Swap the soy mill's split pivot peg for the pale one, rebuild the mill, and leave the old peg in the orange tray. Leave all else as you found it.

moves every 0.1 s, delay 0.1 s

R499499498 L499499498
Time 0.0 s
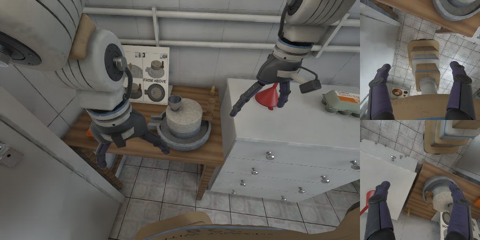C549 R556572323500600499403500476126t500426646i500574647e602498298 L474580289500600500597500524126t500575646i500426647e423504277

B502497496
L499499499 B505490484
R501499500 B510480469
B515470455
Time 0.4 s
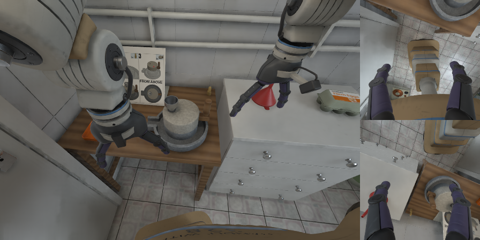C549 R556572323501600499403500476126t500426646i500574647e602498299 L474580290500600500597500524126t500575646i500426647e423504276

B518462442
B520456432
B522452427
B523451426
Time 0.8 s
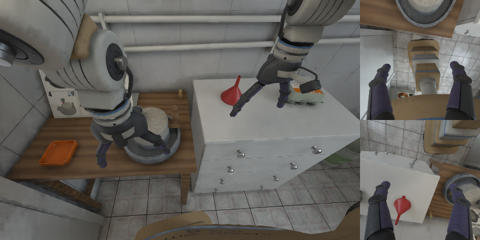C549 R556572323500600499403500476126t500426646i500574647e599498299 L474580290500600499597500524126t500575646i500426647e421504273

B521455432
B520458437
B516466448
B512475462
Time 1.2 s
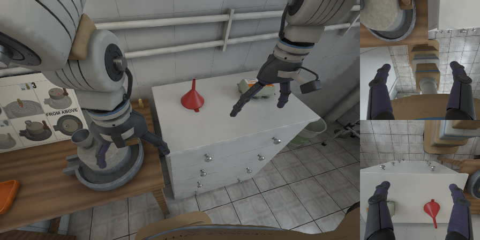C549 R555572322500600499403500476126t500426646i500574647e599498297 L474580289499600499597501524126t500575646i500426647e420504274

B508485477
hold
hold
hold
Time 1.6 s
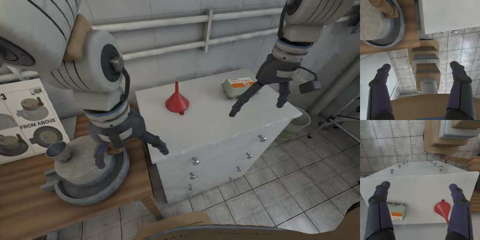C549 R555572322500600499403500476126t500426646i500574647e601498297 L473580289500600499597500524126t500575646i500426647e422504277

hold
hold
hold
hold
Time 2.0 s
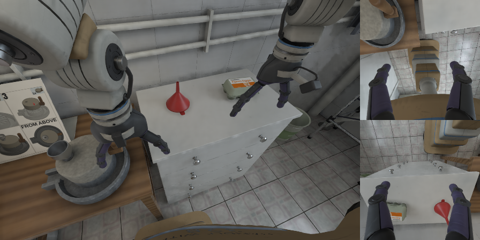C549 R556572323500600499403500476126t500426646i500574647e602498298 L474580290500600499597501524126t500575646i500426647e423504277

hold
hold
hold
R491501499501496501500t500503500i500497500e495497501 L493500499499496499500e491499498
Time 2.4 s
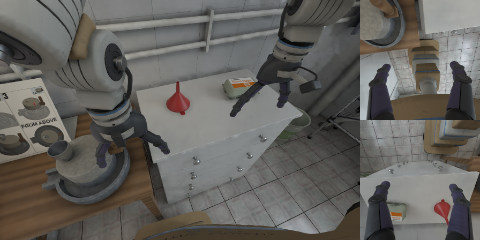C549 R556572323500600499403500476126t500426646i500574647e602498298 L474580290500600499597500524126t500575646i500426647e423504277

R481504499502492503500t500512500i500488500e491496502 L485501501498492497500e480497495
R470508498502488504500e489501508 L477502503498488495500e469497492
R465510496503485505500t500510500i500489500 L473502504497486494500e464500490
R464511496503484506500t500507499i500490499 L472503504496484493500e463502488
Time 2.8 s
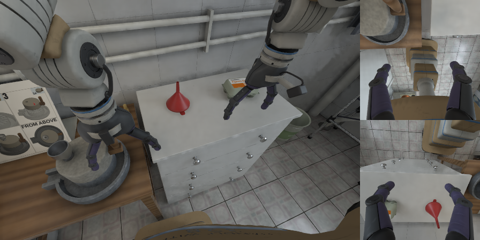C549 R547575323496600501407497463109t500437646i500562647e599497299 L467581291505600497593496536126t500575646i500426647e416503275

R465510497503484507500t500506500i500489500 L472503504496483493500e463503486
R464510498504483507500t500506500i500489500 L471503503497483493500e464503484
R462510499504483507500t500506500i500488500 L469502502497483493500e464505482
R462511499503483507500t500507500i500489500 L469502502496483493500e466508482
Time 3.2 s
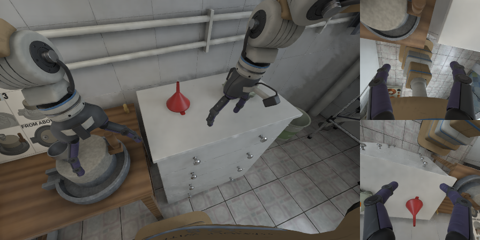C549 R532580322487599504419492442090t500444646i500550647e593499304 L456583293516599495581490558126t500575646i500426647e400504269

R464512499503482507500t500507500i500488500 L470503502496483493500
R465511500504482507500t500508500i500488500 L470503503496483493500
R465510500504483507500t500508500i500488500 L471504503497483494500
R464510500504483507500t500508500i500488500 L471505503496483494500
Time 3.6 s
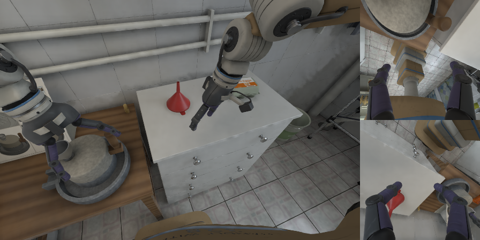C549 R516585323477597504438488423067t500453646i500537647e586503309 L444584294528596494563486577126t500575646i500426647e386508261

R464511500504483507500t500508500i500488500 L472504503496483493500
R464510500504483507500t500511500i500488500 L473503503497484493500
R463510500504483507500t500512500i500487500 L473503502497484494500
R464510500503483507500t500512500i500487500e476510506 L473503502496483494500
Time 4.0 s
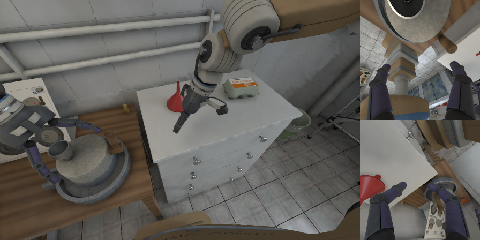C549 R500590323468595501460488409042t500465646i500523647e577508313 L432586296539592498541485590126t500575646i500426647e376515252

R464512501503483507500t500512500i500494500e475512506 L472502503496483494500
R464512502504483507500t500512500i500495500 L472502504496483493500
R464512502504483507500t500513500 L472503504497483493500
R464511501504483507500t500503499i500492498 L473503503497483494500
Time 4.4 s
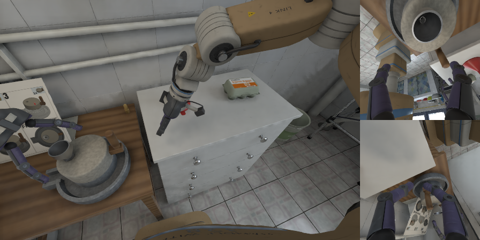C549 R484596323459591496486489402018t500480646i500514647e566513316 L420588298548588503515488598126t500575646i500426647e369521244

R464510500504484507500t500512495i500478490 L473503503496483494500
R464510499504483507500t500505498i500494497 L472503503496483494500
R465509499504483506500t500513495i500486493 L472504503496484494500
R466509500504484506500t500497502i500507503 L473503503497484494500
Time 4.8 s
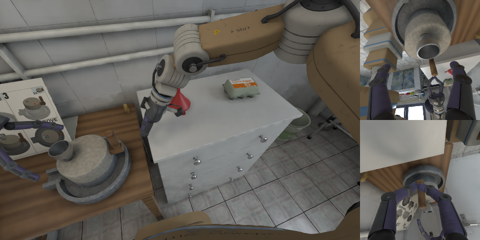C549 R468601323453588489511494401000t500488644i500503643e555520316 L408590300555583511489493599126t500575646i500426647e365526237

R468510500503486506500t500498502i500509504 L474502504497485494500
R475508499502488505500 L480501503498488495500
R483505498502491504500 L486501501498491497500
R493502499502496503500 L494500500499495499500
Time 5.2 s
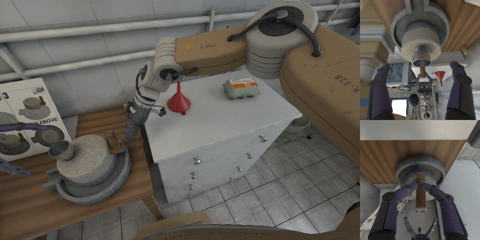C549 R455605323450585482532499405006t500487646i500510646e542526314 L398592302559579519470499595126t500575646i500426647e364529233

R499500499
L502498499
R502499499500500500500
hold
R501498499
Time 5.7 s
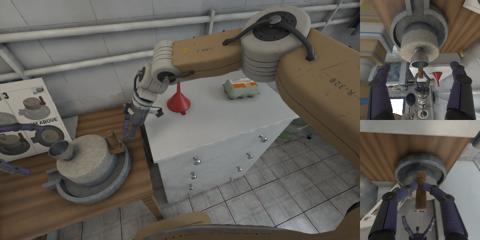C549 R454606323449584482533500406008t500487646i500511647e541528313 L397592302558579520467500594126t500575646i500426647e363529232

hold
hold
R502498499 L502498499
R503497498 L503497499
L504497499
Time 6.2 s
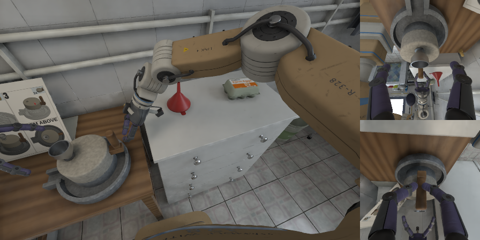C549 R454605323449584482533500406008t500487646i500511647e540528313 L397592302558579520467500594126t500575646i500426647e364529232

hold
hold
hold
R502502499e498505500 L501502498e501503503
R502509499e499516501 L501508498e500516504
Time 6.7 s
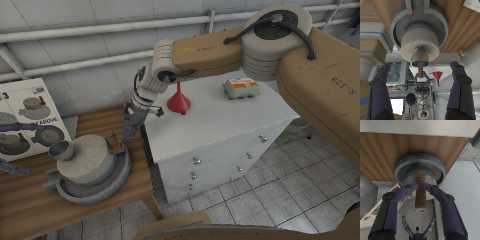C549 R454605323449584482533500406008t500487646i500511647e541527313 L397591302558579520467500594126t500575646i500426647e364529232

R502517499e499528502 L501516499e500529505
R502524499e500536503 L502524499e500537506
R501526499e498536502 L502526499e500537506
R501521498e497529501 L502521499e500530505
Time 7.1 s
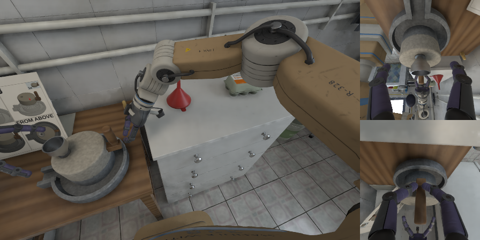C549 R454606322449584482533500406008t500487646i500511647e542529314 L397593301558579520467500594126t500575646i500426647e363532232

R501516499e498524501 L501516499e501525505
R502517499e498526501 L502517498e500528505
R502514499e498526501 L502514499e500529506
R502507499e498518501 L501507499e501520507
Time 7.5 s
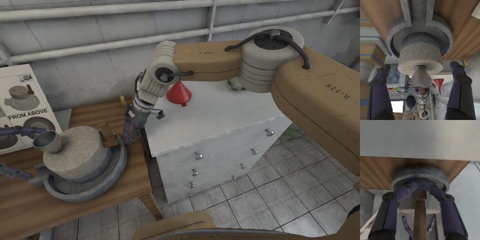C549 R455607321449584482533500406008t500487646i500511647e542533314 L398593300558579520467500594126t500575646i500426647e363536232

Re497508500 Le501509505
L502498499
hold
hold
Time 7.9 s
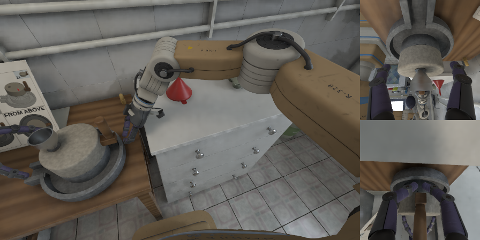C549 R455605321449584482533500406008t500487646i500511647e543535314 L398591299558579520467500594126t500575646i500426647e363539232

R492503495499500502500t500503500i500496500 L507503502
R483506492498500505500t500504500i500495500 L513506504e501500505
R478506490498500506500t500504500i500495500 L516508505e501497504
R477504490498501506500t500504500i500495500 L515508504e500497504
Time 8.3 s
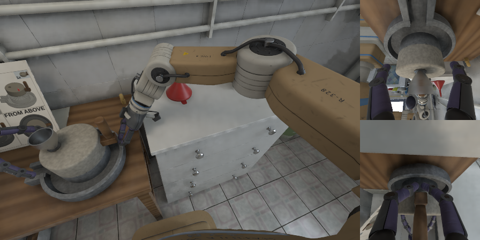C549 R450607319446582480534500406002t500490646i500508647e540537314 L401593301558579520467500595126t500575646i500426647e363539233

R479500491499501505500t500501500i500498499 L514508504
R483497493500500503500t500511495i500483491 L514507504t500495500i500505500
R488496495t500518490i500473483 L514504503t500491503i500514504
R492496496t500516491i500476486 L513500502t500497500i500504500
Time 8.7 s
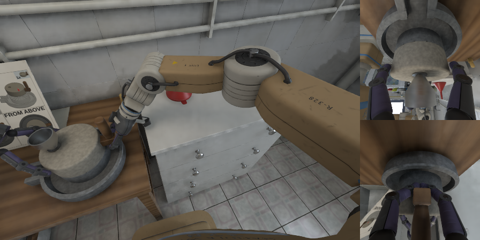C549 R441608316442579479533500406000t500493645i500505646e535540311 L406597303558579520467500595126t500572646i500428647e364539234

R493496496t500517490i500474484 L512498502t500491503i500516505
R491495495t500520489i500470481 L513498503t500476505i500538506
R491495495500500502500t500522486i500466476 L510498503t500459506i500561503
Rt500525484i500463473 Lt500456505i500565501
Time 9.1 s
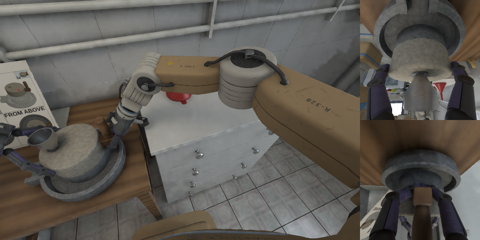C549 R440608316443579480533500406000t500494644i500505645e532540310 L408597303557579520467500594126t500574645i500427646e364540235

Rt500527481i500460468 Lt500456504i500565499
Ri500460469 Li500565500
Rt500527482
hold
L511498502
R492492494 L511495502
R492490494 L511492502
R492486493 L511487503
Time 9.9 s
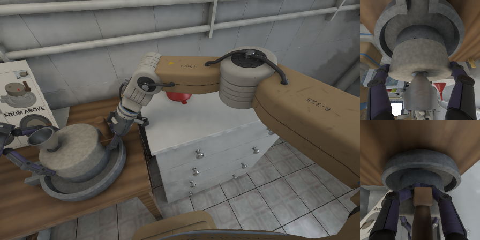C549 R441608316443579480533500405000t500495644i500504644e533540309 L408597303557580520466500594126t500573646i500427646e364539235

R492480493 L512482503
R492473492 L511477502
R493469491 L511474502e502488507
R493468491 L511473502e502483506
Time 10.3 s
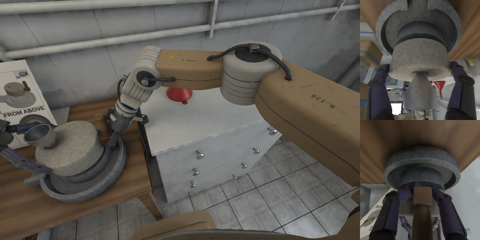C549 R441604316443580480532500405000t500494644i500504644e534538309 L409592303557580520466500594126t500572646i500427646e365538234

R492469491 L511474503e503483506
R491472491 L510478504e502488507
R491476491i500461471 L510484504e503494508
L511489504e504496508
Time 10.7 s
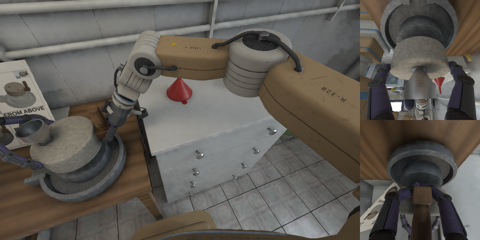C549 R442597316443580481532500405000t500494644i500504643e535533310 L409585303557580520466501594126t500570646i500428646e365532234

hold
hold
R497487485499501503500 L517494501502504498500
R505487479499504503500 L523494499502507498500
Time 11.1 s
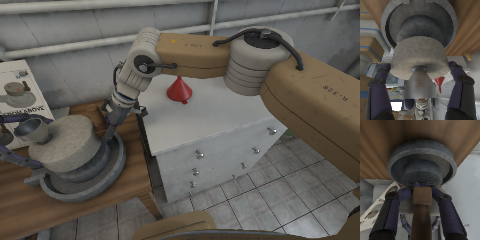C549 R442596316443580481531500405000t500494644i500504643e535533310 L409584303557580519466501594126t500570646i500428646e365530234

R512487474499507504500 L530494497502511499500
R515486472499510504500 L534493496502513499500
R515486472499510504500 L536494495502513498500
R515486472499510504500 L536494495502513498500e508495517
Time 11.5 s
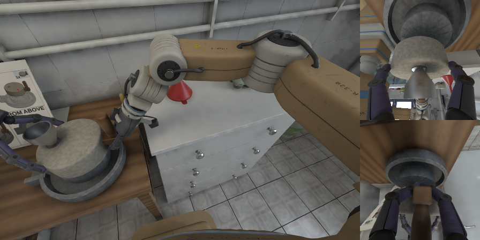C549 R451596309441580490517500402000t500494644i500504643e546535315 L416584300559580511480501598126t500570646i500428646e366530237

R516487471499511504500 L537494494501514498500e509492519
R515487473499511504500 L537493494501514498500e510492520
R514488475499511504500 L536495493501513498500
R512490478499511503500 L534499493502513498500
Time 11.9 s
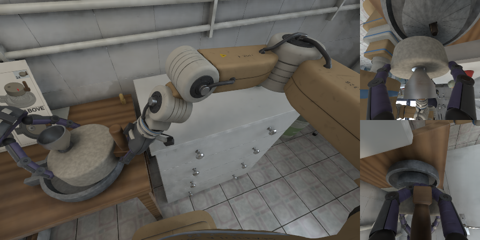C549 R462596299440580500500501400000t500494644i500504643e555537318 L427584297560580500498501600126t500570646i500428646e368527243

R506498483499508503500 L528508494501510498500
R498505490500504503500 L521514496501506498500
R493508495500502503500 L516517498
R490504498 L514513499
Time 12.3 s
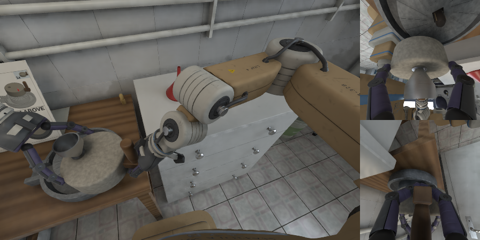C549 R468601294440580507490501400000t500494644i500504643e555539318 L432589296560580494508501600126t500570646i500428646e370529247

R489501498 L513510499501502498500
R490497498 L513507499t500462504i500560501
R491496497 L511507499t500470505i500549504
R493495497 L508509499t500475504i500542505
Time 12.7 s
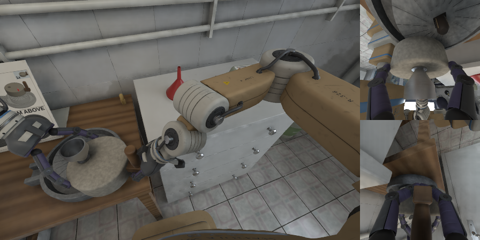C549 R468607294440580507490501401000t500494644i500504643e555544318 L433594296560579494509500600126t500570647i500428646e370532248

R493493498 Lt500478504i500537505
L508508499t500481504i500534506
Lt500483504i500533506
Lt500484504i500532507
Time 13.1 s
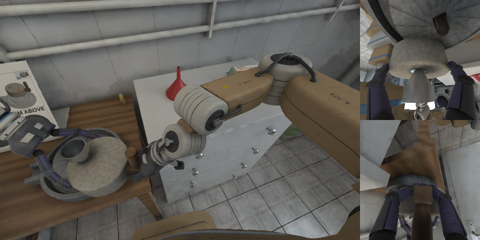C549 R467608294439579508489501401000t500494644i500504643e555546318 L432596296561579494510500600126t500569646i500426645e370533249

R494491499t500525484i500463474 L506504499t500488503i500524506
R497492499t500521488i500469481 L501505499t500496501i500508503
R500493498t500518490i500473484 L495505500t500501500i500499500
Rt500516492i500476487 L487502500t500503500i500498500
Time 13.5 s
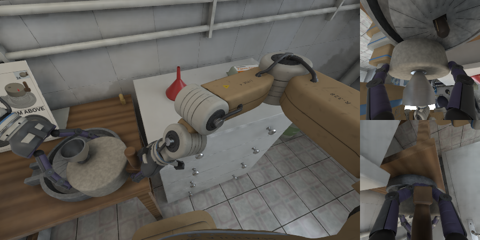C549 R467608294439579508489501401000t500494644i500504644e555546318 L432597296561579494510500599126t500570646i500426645e370533249

Rt500514493i500478489 L479498501500499500500
R500493499t500513494i500480490 L476497503500496500500t500504500i500499500
Rt500512494i500481491 L477498505500493500500t500497500i500509502
L484499506500492501500t500489500i500515502
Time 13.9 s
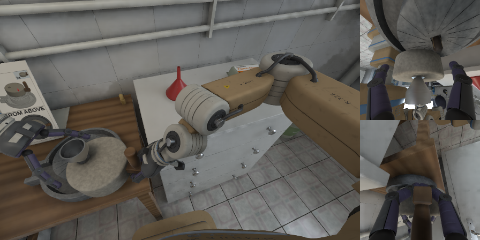C549 R468608293439579507489501401000t500493645i500504644e556546318 L423597298562578496506500600126t500574646i500424645e369533247

Rt500511495i500482492 L490500506500492501500i500514501
Ri500483492 L494500507500492501500t500491499i500511500
L495500506500492500500t500494499i500510499
L495500506501492500500t500495500i500511500
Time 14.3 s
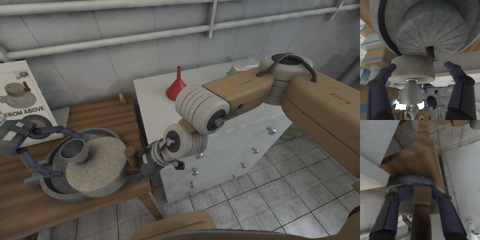C549 R468608293439579507489501401000t500492645i500504644e556546318 L418598301562579503495501600104t500561646i500440647e368534244

L495501505501491500500t500495500i500511500
Rt500511495 L496502505500491500500t500494500i500512500
Ri500484493 L497502505500492500500t500492500i500512500
L498502505500494500500t500492500i500512500
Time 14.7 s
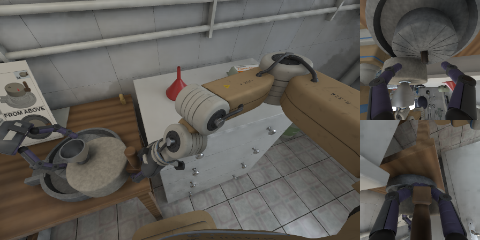C549 R468608294439579507490501401000t500492645i500504644e556546318 L416599304561578511482501598084t500554646i500454647e367535242

L500502504500495501500t500492500i500512500
L501503503500496501500t500492500i500512500
L502504502501497500500t500492500i500512500
L504505501t500492500i500512500
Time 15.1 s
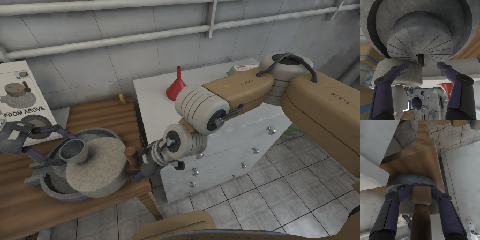C549 R468608294439579507490501401000t500492645i500504644e556546318 L415601306560579515476501597060t500544646i500468647e366536241

L506504501t500489500i500512500
L507504500t500488500i500512500
L507505500t500488500i500512500
Lt500488500i500506500
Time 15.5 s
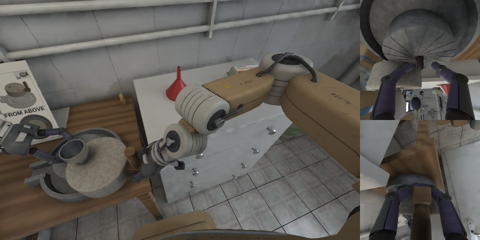C549 R468608293439579507490501401000t500492645i500504644e556546318 L417604307560579516475500597033t500531646i500481647e366538241

Lt500488500i500505500
Lt500488500i500501500
L502498499t500500499i500505498
Lt500499498i500511496
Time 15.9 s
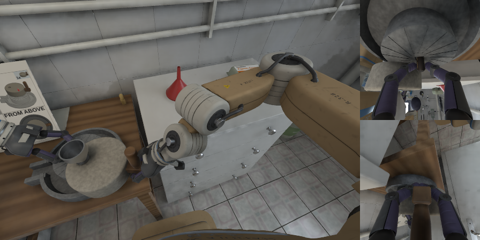C549 R468608293439579507490501401000t500492645i500504644e556546318 L418604307560578516475500597016t500518647i500485647e366539242

L501497499t500494496i500518492
L501488500t500490496i500519491
L500479500500499500500t500489496i500520491
L496477497500497500500
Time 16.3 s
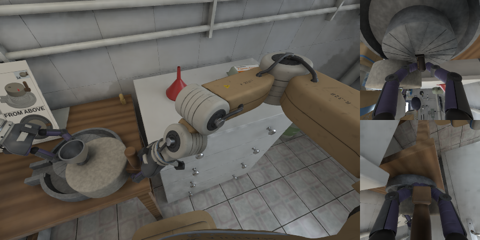C549 R468608293439579507490501401000t500492645i500504645e556546318 L418602307560578516475500597013t500519645i500489646e366538242

L491482493500494501500i500518492
L483489490500488501500
L476497486500484500500
Rt500510495i500483492 L473502483500482500500
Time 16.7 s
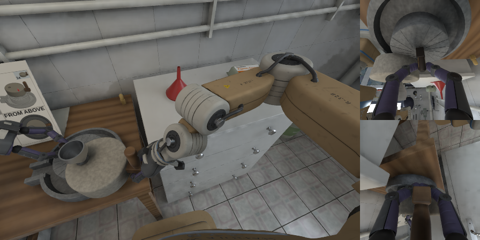C549 R468608293439579507490501401000t500492645i500504645e556546318 L412596304557579523462500593013t500519645i500490646e364536235

L472503481500481500500
L473502482499481500500
L473501484500481500500
L473501483500481500500
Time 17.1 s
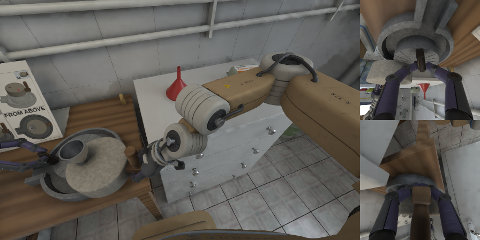C549 R468608294439579507490501401000t500492645i500504644e556546318 L400597298548579538438500578013t500519645i500490646e361538218

L476500484500481500500
L476500484499481501500
L475500484500481501500
L475501484500481501500
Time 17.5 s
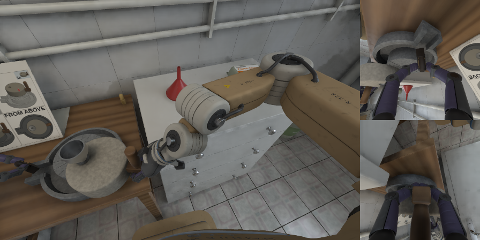C549 R468608294439579507490501401000t500492645i500504644e556546318 L388598291535579550419500558013t500519645i500490646e361539203

L474501483500481500500
L474500482500481500500e507504476
L474500482500481501500e507506477
L474500482500481501500
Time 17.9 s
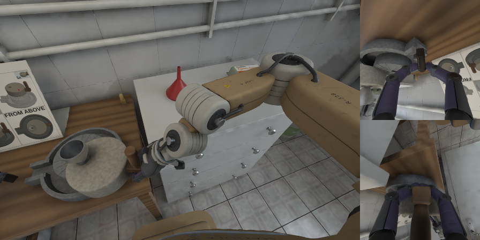C549 R468607294439579507490501401000t500492645i500504644e556546318 L376599285520579558406500533013t500519645i500490646e364539191

L473501482499481501500
L474500483499481500500
L475499485500481500500
L475499485500481501500
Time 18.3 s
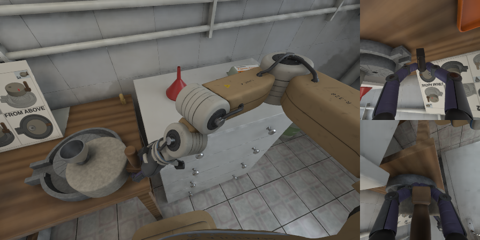C549 R468607294439579507490501401000t500492645i500504644e556546318 L364600278503580560400500505013t500519645i500490646e368540182

L475500485500481501500
L475501485500481501500
L476502485500480501500
L476502485500480501500e502504495
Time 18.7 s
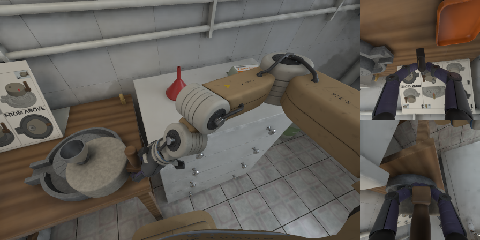C549 R468607294439579507490501401000t500492645i500504644e556546319 L353601272486580559403499477012t500519645i500490646e370540177

L477502485500481501500
L478503485500481501500
L478505485499480500500
L480507487500481500500
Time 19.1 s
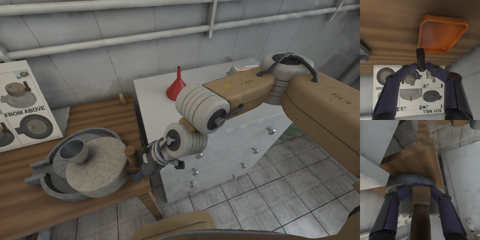C549 R468607294439579507490501401000t500492645i500504644e556546319 L342603265469580552413499450012t500519645i500490646e371541175

Ri500483491 L484507489500483501500
L488507490500486501500
L493506493500490501500
L497503496500494501500
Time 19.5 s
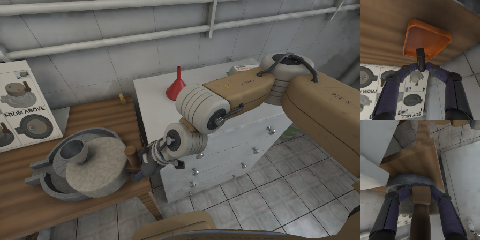C549 R468607294439579507490501401000t500492645i500504644e556546319 L335607261458580544427499432012t500519645i500490646e371540177

hold
hold
hold
L500505498
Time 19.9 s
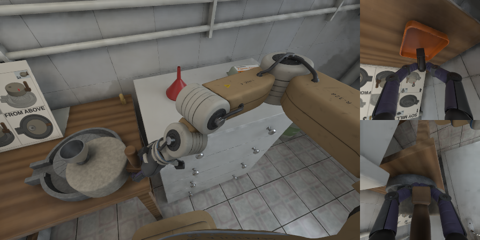C549 R468607294439579507490501401000t500492645i500504644e556546319 L334608260456579542429498429012t500519645i500490646e370540177

L499511496
L499513496499501500500
L501512497t500491497i500513495
L502508498500500500500t500497499i500504498
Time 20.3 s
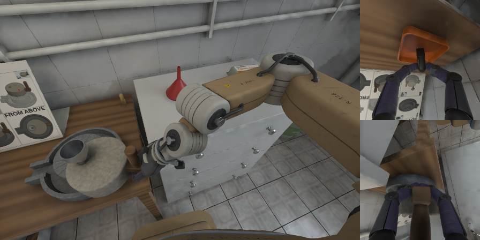C549 R468607294439579507490501401000t500492645i500504644e556546319 L333613259456580542429498430012t500519645i500490646e370540177

L501503499t500501500i500499500
Lt500503500i500497500
Lt500505500i500496500
Lt500513500i500483500
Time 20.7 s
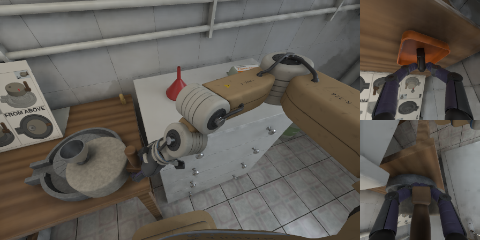C549 R468607294439579507490501401000t500492645i500504644e556546319 L333615259456580542429498430017t500521645i500487646e370540178

Lt500510500i500485500
Lt500503500
hold
Lt500497501
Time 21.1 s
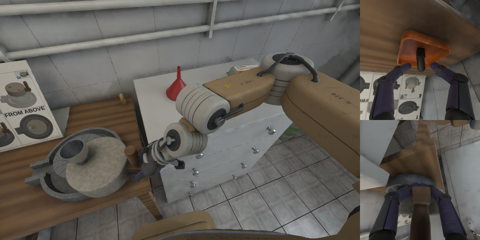C549 R468607294439579507490501401000t500492645i500504644e556546319 L333615259456580542429498430041t500530645i500473646e370540178

L500498499
hold
hold
hold
Rt500510496i500482490 L506488496
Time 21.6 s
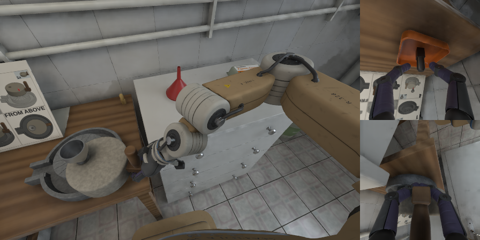C549 R468607294439579507490501401000t500492645i500504644e556546319 L333615259456580542429498430040t500528646i500472646e370540177

L512477494501501500500e506502490
L522473505501503500500
L530473519501506501500t500499500
L534477531502508501500t500495499i500505499
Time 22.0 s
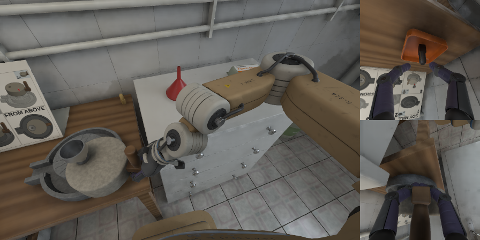C549 R468607294438578507490501401000t500491646i500504644e556546319 L338608259457579544428499431040t500528646i500472646e372540175

L535481536502508500500t500499500i500502501
L537484540502508500500t500495499i500507499
L538487543502508501500t500501500i500500501
L538491545502508501500
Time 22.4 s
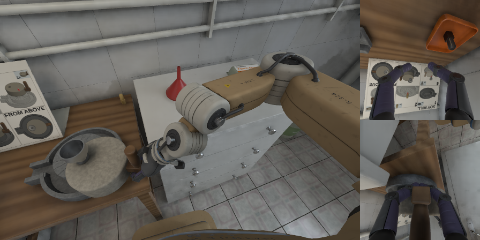C549 R468607294438579507490501401000t500491646i500504644e556546319 L352600274462578550420500440034t500525646i500475646e365539187

L536496544502507501500
L535500545502507501500
L533502547502507500500i500499500e498500557
L532504547502507500500e503499554
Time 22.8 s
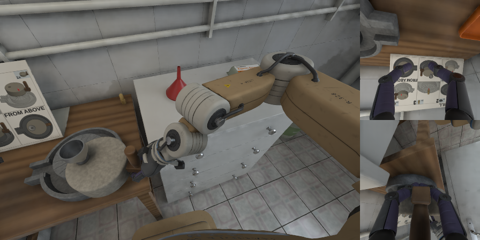C549 R468607294438578507490501401000t500491646i500504644e556546318 L367599293466576556414500449035t500526646i500475647e361539211

L533506546502507501500
L533506546503507501500
L532505545503507501500
L532504544502507501500
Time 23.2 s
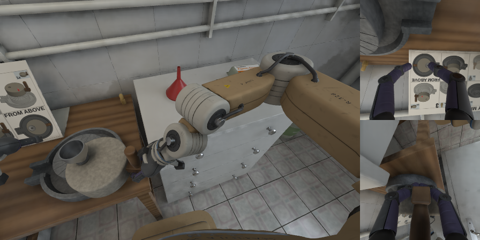C549 R468607294438578507490501401000t500491646i500504644e556546318 L380602313472574561409501458035t500526646i500474647e363540233

L533504543502507500500
L533505543503507500500
L531506541503507501500e520507532
L532505542503508501500e522506531
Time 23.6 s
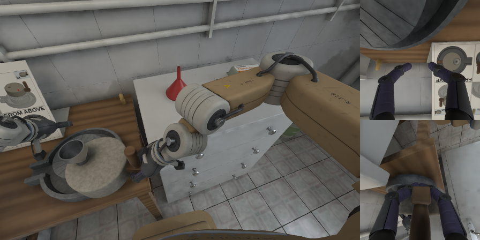C549 R467607293438578507490501401000t500491646i500504644e556546318 L394605333478572566406501467035t500526646i500474647e371543250

L532503543503508501500e524506530
L532503544503508501500
L532501544503508501500
L531502542503507501500
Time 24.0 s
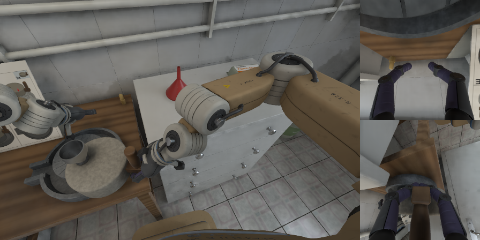C549 R467607293438578507490501401000t500491646i500504644e556546318 L408607352484570570403501477035t500526646i500474647e381545263

L531503540503507500500
L530503539503508500500
L528501537503507501500
L523500531503506501500
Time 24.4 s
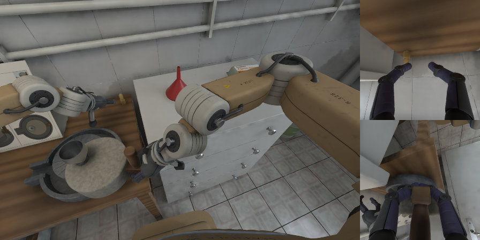C549 R467607293438578507490501401000t500491646i500504644e555546318 L421609369491568573401501488035t500526646i500474647e394548274

L517500522502504501500
L508500511501502500500
L502499502501501500500
hold
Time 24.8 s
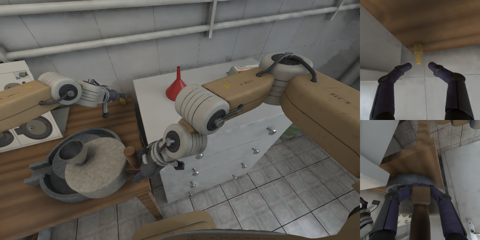C549 R467607293438578507490501401000t500491646i500504644e555546318 L429610380495566575400500494035t500526646i500474647e405549279

hold
hold
hold
L499498498
L499499498
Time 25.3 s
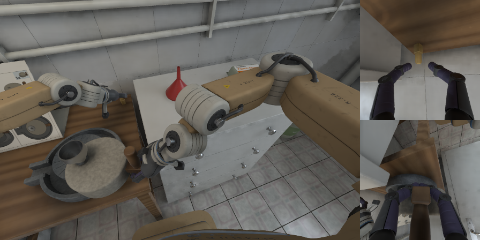C549 R467607293438578507490501401000t500491646i500504644e555546318 L429610380496566575400500494035t500526646i500474647e405549279

hold
hold
hold
L502503506t500498500i500504499
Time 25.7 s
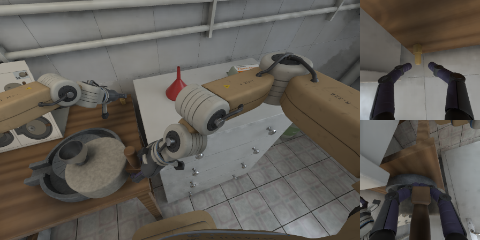C549 R467607293438578507490501401000t500491646i500504644e555546318 L428610380496566575400500494035t500526646i500474647e405549279

L504509513500499500500t500494498i500510497
L505511515t500498500i500505499
L503509512501499500500t500500501i500499501
L502506507
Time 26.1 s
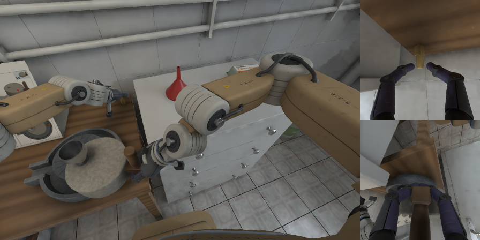C549 R467607293438578507490501401000t500491646i500504644e555546318 L429614385495566575400500494026t500523645i500480645e412552281

L501502503
hold
L500499498i500499500
hold
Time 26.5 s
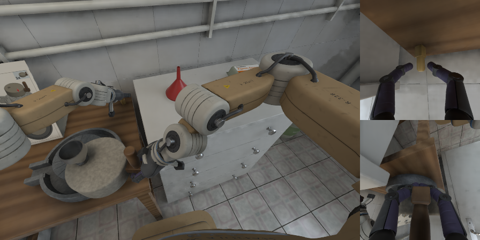C549 R467607293438578507490501401000t500491646i500504644e555546318 L430616387495566575400500493031t500524646i500477647e417553283

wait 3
L500497497
L500497496
hold
hold
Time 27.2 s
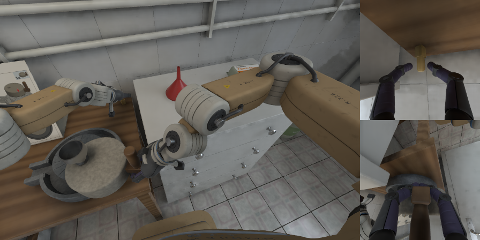C549 R467607293438578507490501401000t500491646i500504644e555546318 L430616387495565575400500493031t500524646i500476647e417554282

hold
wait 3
L500498496
L499498496
hold
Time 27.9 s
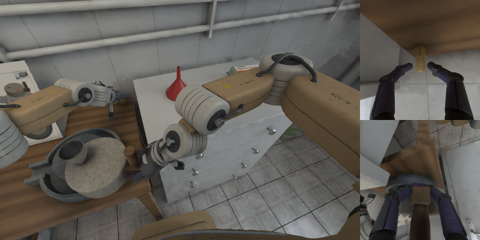C549 R467607293438578507490501401000t500491646i500504644e555546318 L429616387495565575400500493031t500524646i500476647e416553282

L500498497
hold
hold
Lt500494500i500505500
hold
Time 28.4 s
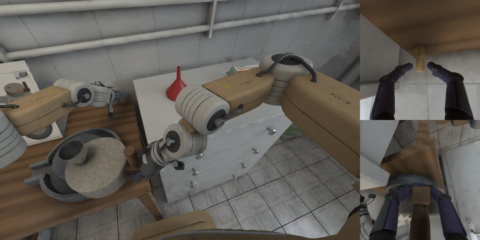C549 R467607293438578507490501401000t500491646i500504644e555546318 L429616386495565575400500493031t500524646i500476647e416553282

Lt500494500i500505500
Lt500494500i500505500
Lt500494500i500505500
Lt500494500i500505500
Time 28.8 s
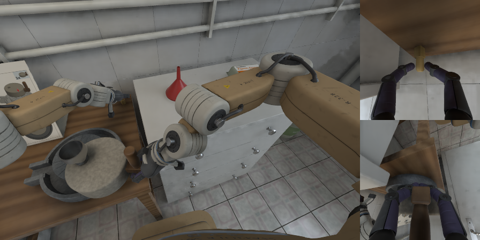C549 R467607293438578507490501401000t500491646i500504644e555546318 L429616386495565575400500493019t500517646i500481647e416554282

Lt500497499i500504499
Lt500493497i500511496
Lt500489494i500518492
Lt500487494i500520491
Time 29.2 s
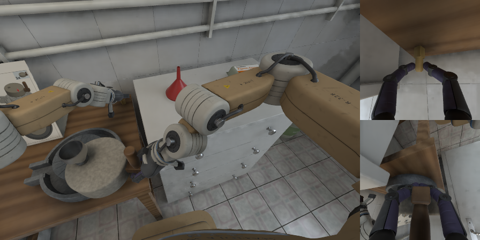C549 R467607293438578507490501401000t500491646i500503644e555546318 L429616386495565575400500493015t500514647i500483647e416553282

Lt500486494i500521491
hold
hold
L499490494500503500500
L498484489500506500500
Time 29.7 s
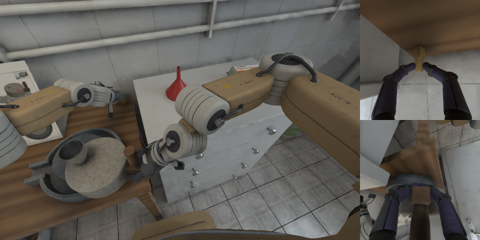C549 R467607293438578507490501401000t500491646i500504644e555546318 L429616386495565575400500493012t500513646i500484646e416554282

L495485483500511500500
L495490476499515499500e463490487
L494492472499518499500e461490482
L495492471500519500500e465492482
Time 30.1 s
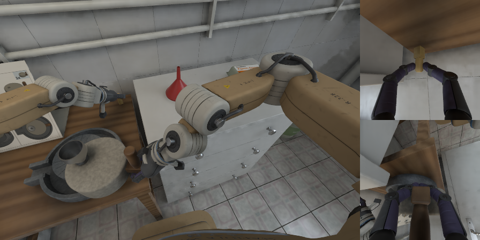C549 R467607293438578507490501401000t500491646i500503644e555546318 L428611380506566575400500507012t500513646i500484646e402549278

L495492471500520499500
L495493470499520499500
L495491471499520499500
L495489472499520500500
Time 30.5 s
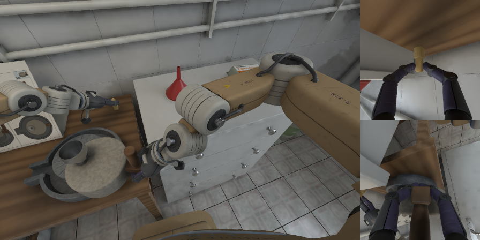C549 R467607293438578507490501401000t500491646i500503644e556546318 L426609368526566571406501534012t500513646i500484646e387546269

L494489472500520500500
L494490471500520499500
L494488471499520499500
L494486472499520500500
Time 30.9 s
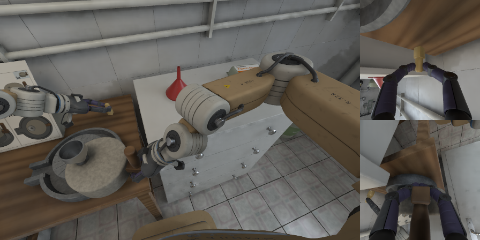C549 R467607293438578507490501401000t500491646i500503644e556546318 L424605357545566561419501559012t500513646i500484646e379543261

L494483474499520500500
L493482473499520499500
L493481472499520499500
L493483473499520500500
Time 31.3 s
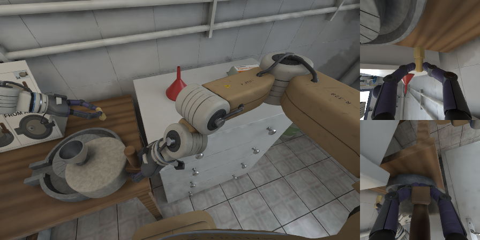C549 R467607293438578507490501401000t500491646i500503644e556546318 L422599345560566545439502579012t500513646i500484646e375538257

L494485473500520500500
L495487471500520499500
L497491472499520499500
L498494472499520500500
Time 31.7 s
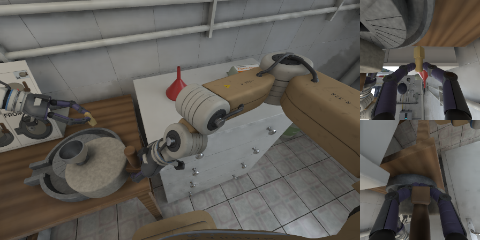C549 R467607293438578507490501401000t500491646i500503644e556546318 L419594333571566527463502593012t500513646i500484646e375532256

L499497473499519500500
L499499473499520500500
L500501473499520500500
L501501473500519500500
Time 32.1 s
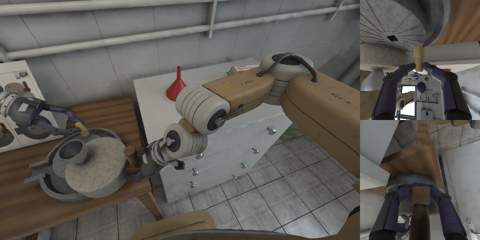C549 R467607293438578507490501401000t500491646i500503644e556546318 L418593322575565505490503599012t500513646i500484646e378527259

L501502474500518500500
L500502476499517500500
L500502481499513500500
L501503486499509500500
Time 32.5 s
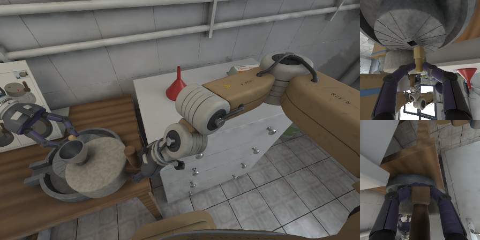C549 R467607293438578507490501401000t500491646i500503644e556546318 L417594311574565486516503599012t500513646i500484646e382524263

L501502492
hold
hold
hold
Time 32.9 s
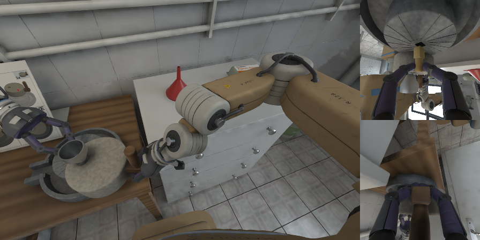C549 R467607293438578507490501401000t500491646i500503644e556546318 L417595307573565479524504597012t500513646i500484646e383523264

hold
hold
L503499500
hold
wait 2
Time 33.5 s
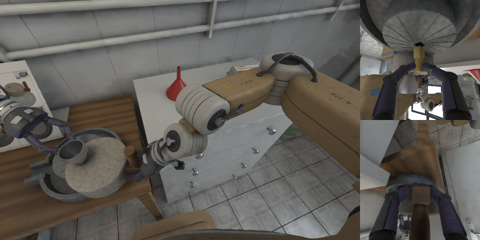C549 R467607293438578507490501401000t500491646i500503644e556546318 L417596308573565479524504597012t500513646i500484646e384523264

L500500499501502499500
L500502499501503498500
L501504499
L501505500
L501508499
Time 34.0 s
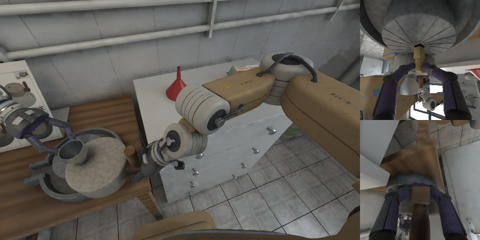C549 R467607293438578507490501401000t500491646i500503644e556546318 L417597308574564478527503596012t500513646i500484646e385525265

L501511498
L501512499
L502511499t500491497i500516494
L502507498t500497499i500506498
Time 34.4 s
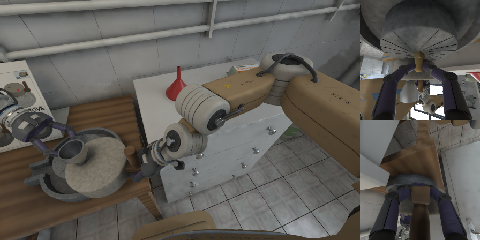C549 R467607293438578507490501401000t500491646i500503644e556546318 L417602308574564478527503596012t500513646i500484646e385528267

L501503498t500501500i500499500
Lt500503499i500497500
Lt500505500i500495500
Lt500519500i500483500
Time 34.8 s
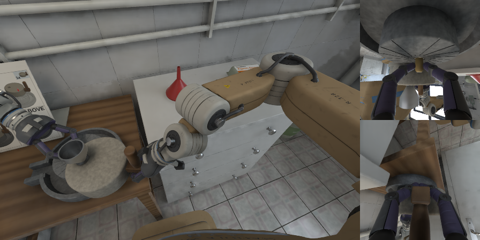C549 R467607293438578507490501401000t500491646i500503644e556546318 L417605308574564478527503596016t500515646i500482647e385530267

Lt500528500i500473500
Lt500535500i500465500
Lt500538500i500462500
Lt500532500i500468499
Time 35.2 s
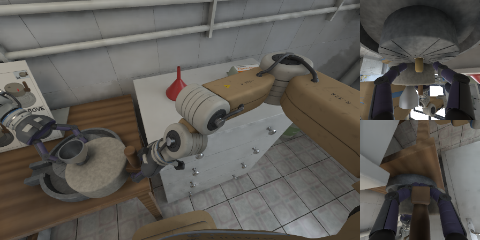C549 R467607293438578507490501401000t500491646i500503644e556546318 L417605308574564478527503596067t500542646i500459647e385530267

hold
Li500491499
Lt500503499
Li500499500
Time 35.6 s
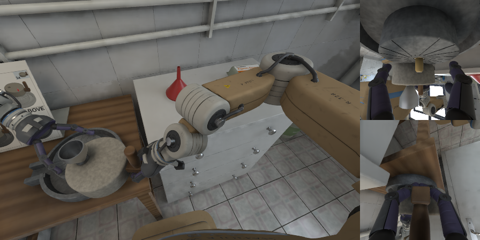C549 R467607293438578507490501401000t500491646i500503644e556546318 L417605308574564478527503596126t500574646i500427647e385530267

Rt500516492i500474483 L501495499501499501500t500500499
Rt500526485i500463470 L499487499501497503500
Rt500529482i500460465 L499480496502494505500
L503480488502492507500
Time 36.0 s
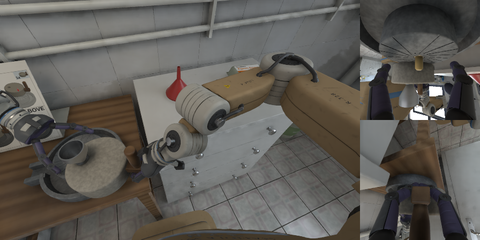C549 R467607293438578507490501401000t500491646i500503644e556546318 L416603308573565480525502597126t500574646i500426647e384528265

Ri500461467 L508484480502491508500t500500501
L513490474502491509500e476497465
L516494474502492509500
L515496478502494507500
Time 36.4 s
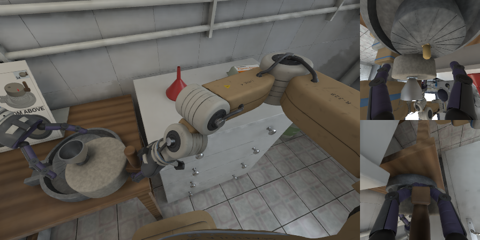C549 R467607293438578507490501401000t500492645i500502643e556546318 L419597301567574491512501599126t500574646i500426647e374522251

L517497484502496504500
L517499491
L518500495500500501500
L518500496
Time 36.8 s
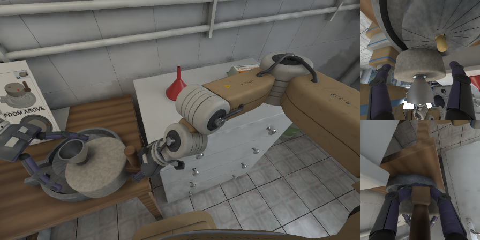C549 R467607294438578507490501401000t500492645i500502643e556546318 L425597295562578498505499600126t500574646i500426647e369523243

R500494499499499500500 L517499497t500496500i500503501
R498493500499496500500 L515498498t500488503i500519505
R495491501499494501500 L512498498t500496500i500505501
R493490500t500530480i500463471 L512498498500500499500t500485504i500523505
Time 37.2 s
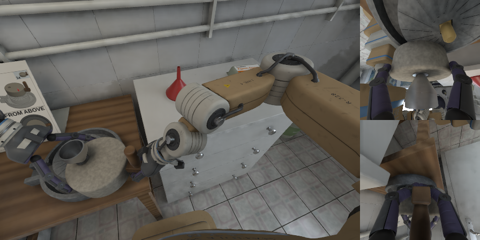C549 R467607294438579506492501400000t500492645i500502643e556546318 L432597294561579497505500600126t500572646i500428647e369523244

R491489498 L513498498t500469506i500546505
Lt500457506i500565501
hold
L511498498t500456505i500565500
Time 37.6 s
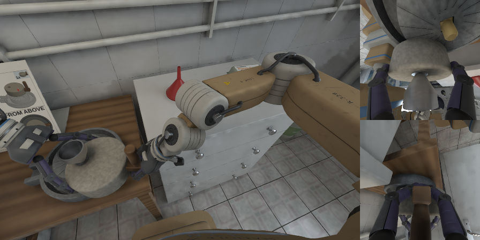C549 R467607294439579504495501400000t500492645i500503643e557546318 L433597294561579498504500600126t500573646i500426646e370523244

Li500565500
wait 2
R492488497 L512493498
R492486497 L512488498
R492482496 L512483499
R491478496 L511480500
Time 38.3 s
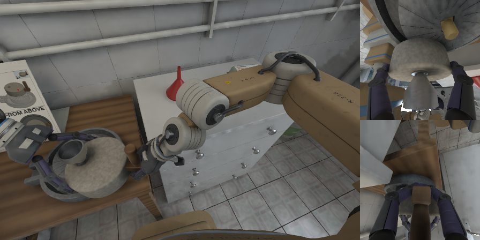C549 R468607294439579504495501400000t500492645i500503643e557545318 L433596294561579498503500600126t500573646i500427646e370523244

R491475496500499502500e492482499 L511478500
R491472496e492480499 L511476500
R491472496e494483499 L511477500
R491473497e496485499 L511479500
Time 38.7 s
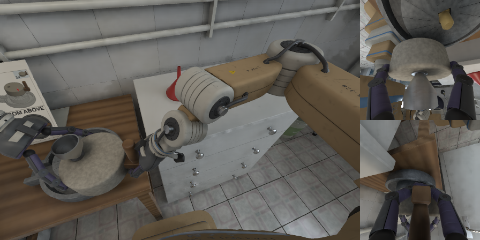C549 R468600294439579504495501400000t500492645i500502643e556539318 L433589294561580497504501600126t500573646i500426646e370520243

R491478497 L511482500
R491482497 L512486500
R491486496 L512491500
hold
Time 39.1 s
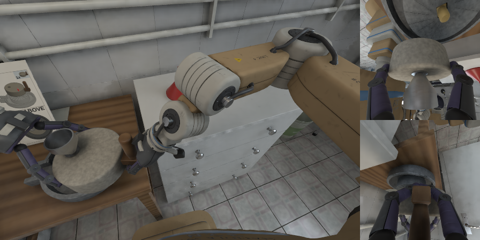C549 R468595294440580504495501400000t500492645i500502643e556535318 L433584294561580497504501600126t500573646i500426646e370518242

hold
hold
R484490503499496503500 L504495502501498498500
R476490510499493503500 L497495505501495498500
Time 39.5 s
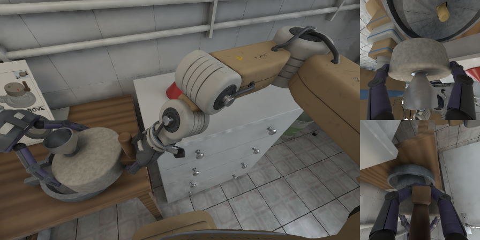C549 R467595294440580504495501400000t500492645i500503643e556534318 L433584294561579497504501600126t500573646i500426646e371517242

R468491517500490503500 L489495509502492498500
R463492521500488503500 L485494511502490499500
R458491523499487503500 L481494513502489499500
R457489522499486503500 L479494514502489498500
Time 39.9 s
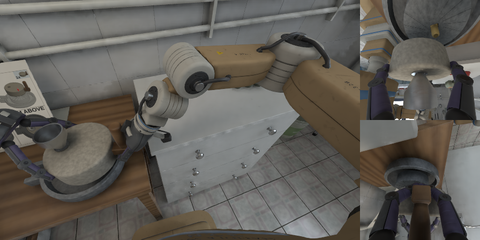C549 R457596303440580495509500400000t500493645i500503643e554537317 L424584298560580506489501599126t500573646i500427646e369519238

R457488521500486503500t500529481 L480493514502489498500
R461488517500488503500 L485492512502491499500e500498498
R468488511500490503500 L491492510502493499500
R474488506500492503500 L496493507502495499500
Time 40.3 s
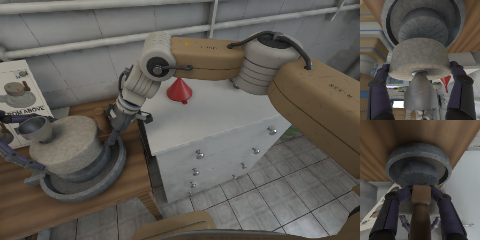C549 R444596313441579484525500403000t500493645i500503643e542535313 L412584303558580516472501596126t500573646i500427646e367520234

R482488499 L503494505
L508493503
hold
hold
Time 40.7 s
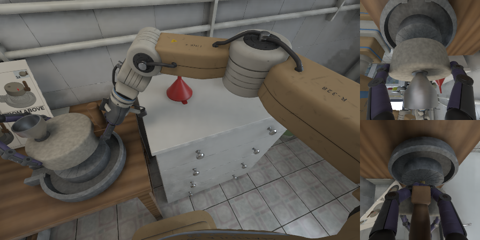C549 R441595316442579482529500404000t500493645i500503643e535534310 L409584304557580519467501595126t500573646i500427646e367520233

R493496490 L512499501
R493503489499499502500 L512506500502504498500
R493507489 L512510500
R493506490 L511510501
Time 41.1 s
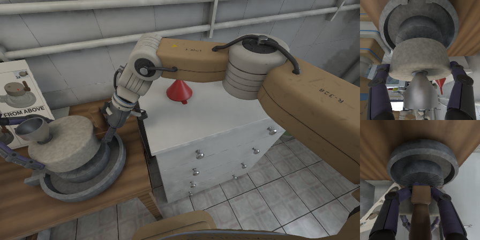C549 R441599316442580482529500404000t500493645i500503643e535535310 L409588303558580519468501595126t500573646i500427646e366521233

R493507491500499503500 L512510502
R493507492 L512510503
R493505491 L512508502
R493501491 L511505502
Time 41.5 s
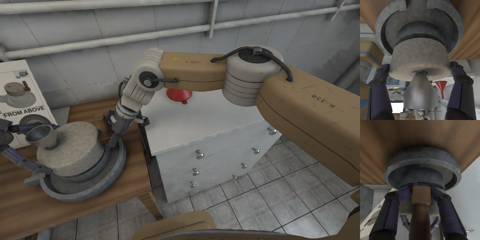C549 R441606316441579483528500404000t500493645i500503643e536540310 L409595303558580518468501595126t500573646i500427646e366524234

R492496490 L511501501
hold
R492493491
hold
R493493491t500523487i500470480 L511496502t500458504i500563500
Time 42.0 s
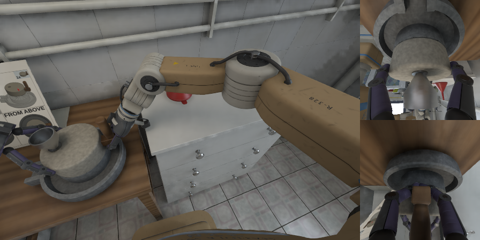C549 R441607316441579484528501404000t500493645i500503643e536542311 L409597304558579519469500595126t500573646i500427646e365526234

R495495492t500508496i500488495 L508497501t500459505i500561501
R498497493t500499500i500500501 L504499500t500470505i500546505
R501499494t500497500i500503500 L500499499t500490503i500515504
R505499496t500500499i500501501 L495499497t500501500i500499500
R515498500499499498500t500499500i500503501 L488496495t500503500i500498500
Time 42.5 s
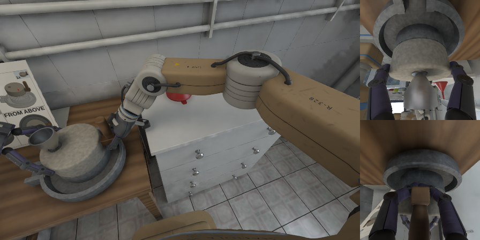C549 R441607316440578483529501404000t500489645i500503643e536542311 L408597304559579519469499595126t500573646i500427646e365526234

R526496505500499495500t500492500i500513502 L482492493
R534488508501499493500t500477500i500530502 L476484491i500498500
R536477508502500493500t500463498i500547499 L471477489
R532464507502500494500t500453496i500554496 L470470489t500499500i500501500
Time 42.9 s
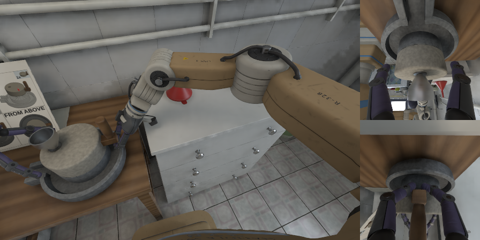C549 R449606318444581483530500404019t500479646i500515645e542539314 L401594301559578518471500596126t500576646i500425646e365525232

R527455505501500495500t500461499i500542499 L471468490
R522451505500500495500t500475501i500526501 L474468491
R519452505500499496500t500490503i500513502e505461494 L477470492
R515461503500499497500t500497501e501469493 L482476494
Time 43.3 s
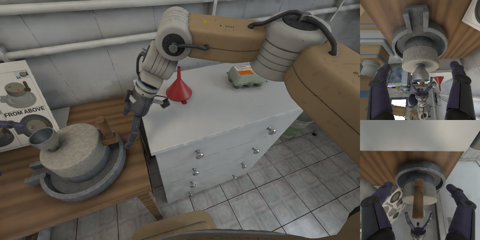C549 R460589321450585485529501404124t500429645i500569645e549527316 L388582297560578519470500595126t500575646i500426647e365519230

R511471501500500498500t500498500 L488482496
R506484500500500498500 L495490498
Rt500499500 L500495498
hold
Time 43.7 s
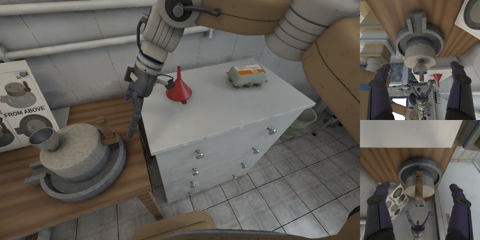C549 R465576322452587485529500404126t500425646i500574646e551517314 L382575296559578519471500596126t500575646i500426646e368514233

L501498499
hold
hold
hold
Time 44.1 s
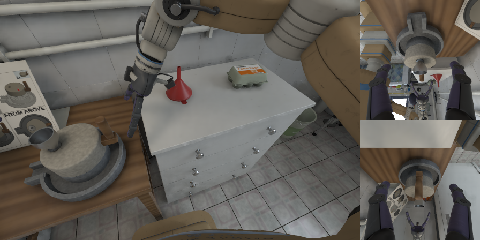C549 R465576322453587485530500404126t500425646i500574647e550517314 L381575296559578518471500596126t500575646i500426646e368513233

hold
hold
hold
hold
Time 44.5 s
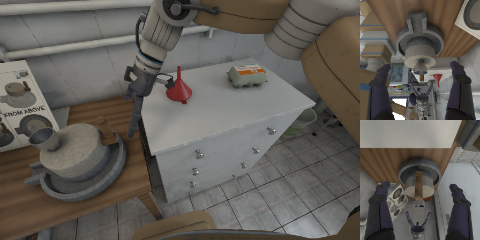C549 R465576322453587485530500404126t500425646i500574647e550517314 L381575296559578518471500596126t500575646i500426646e368513233

hold
hold
hold
hold
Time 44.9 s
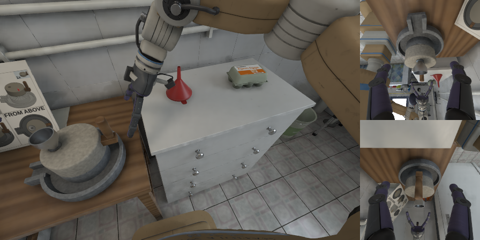C549 R465576322453587485530500405126t500425646i500574647e550517314 L381575296559578518471500596126t500575646i500426646e368513233

done
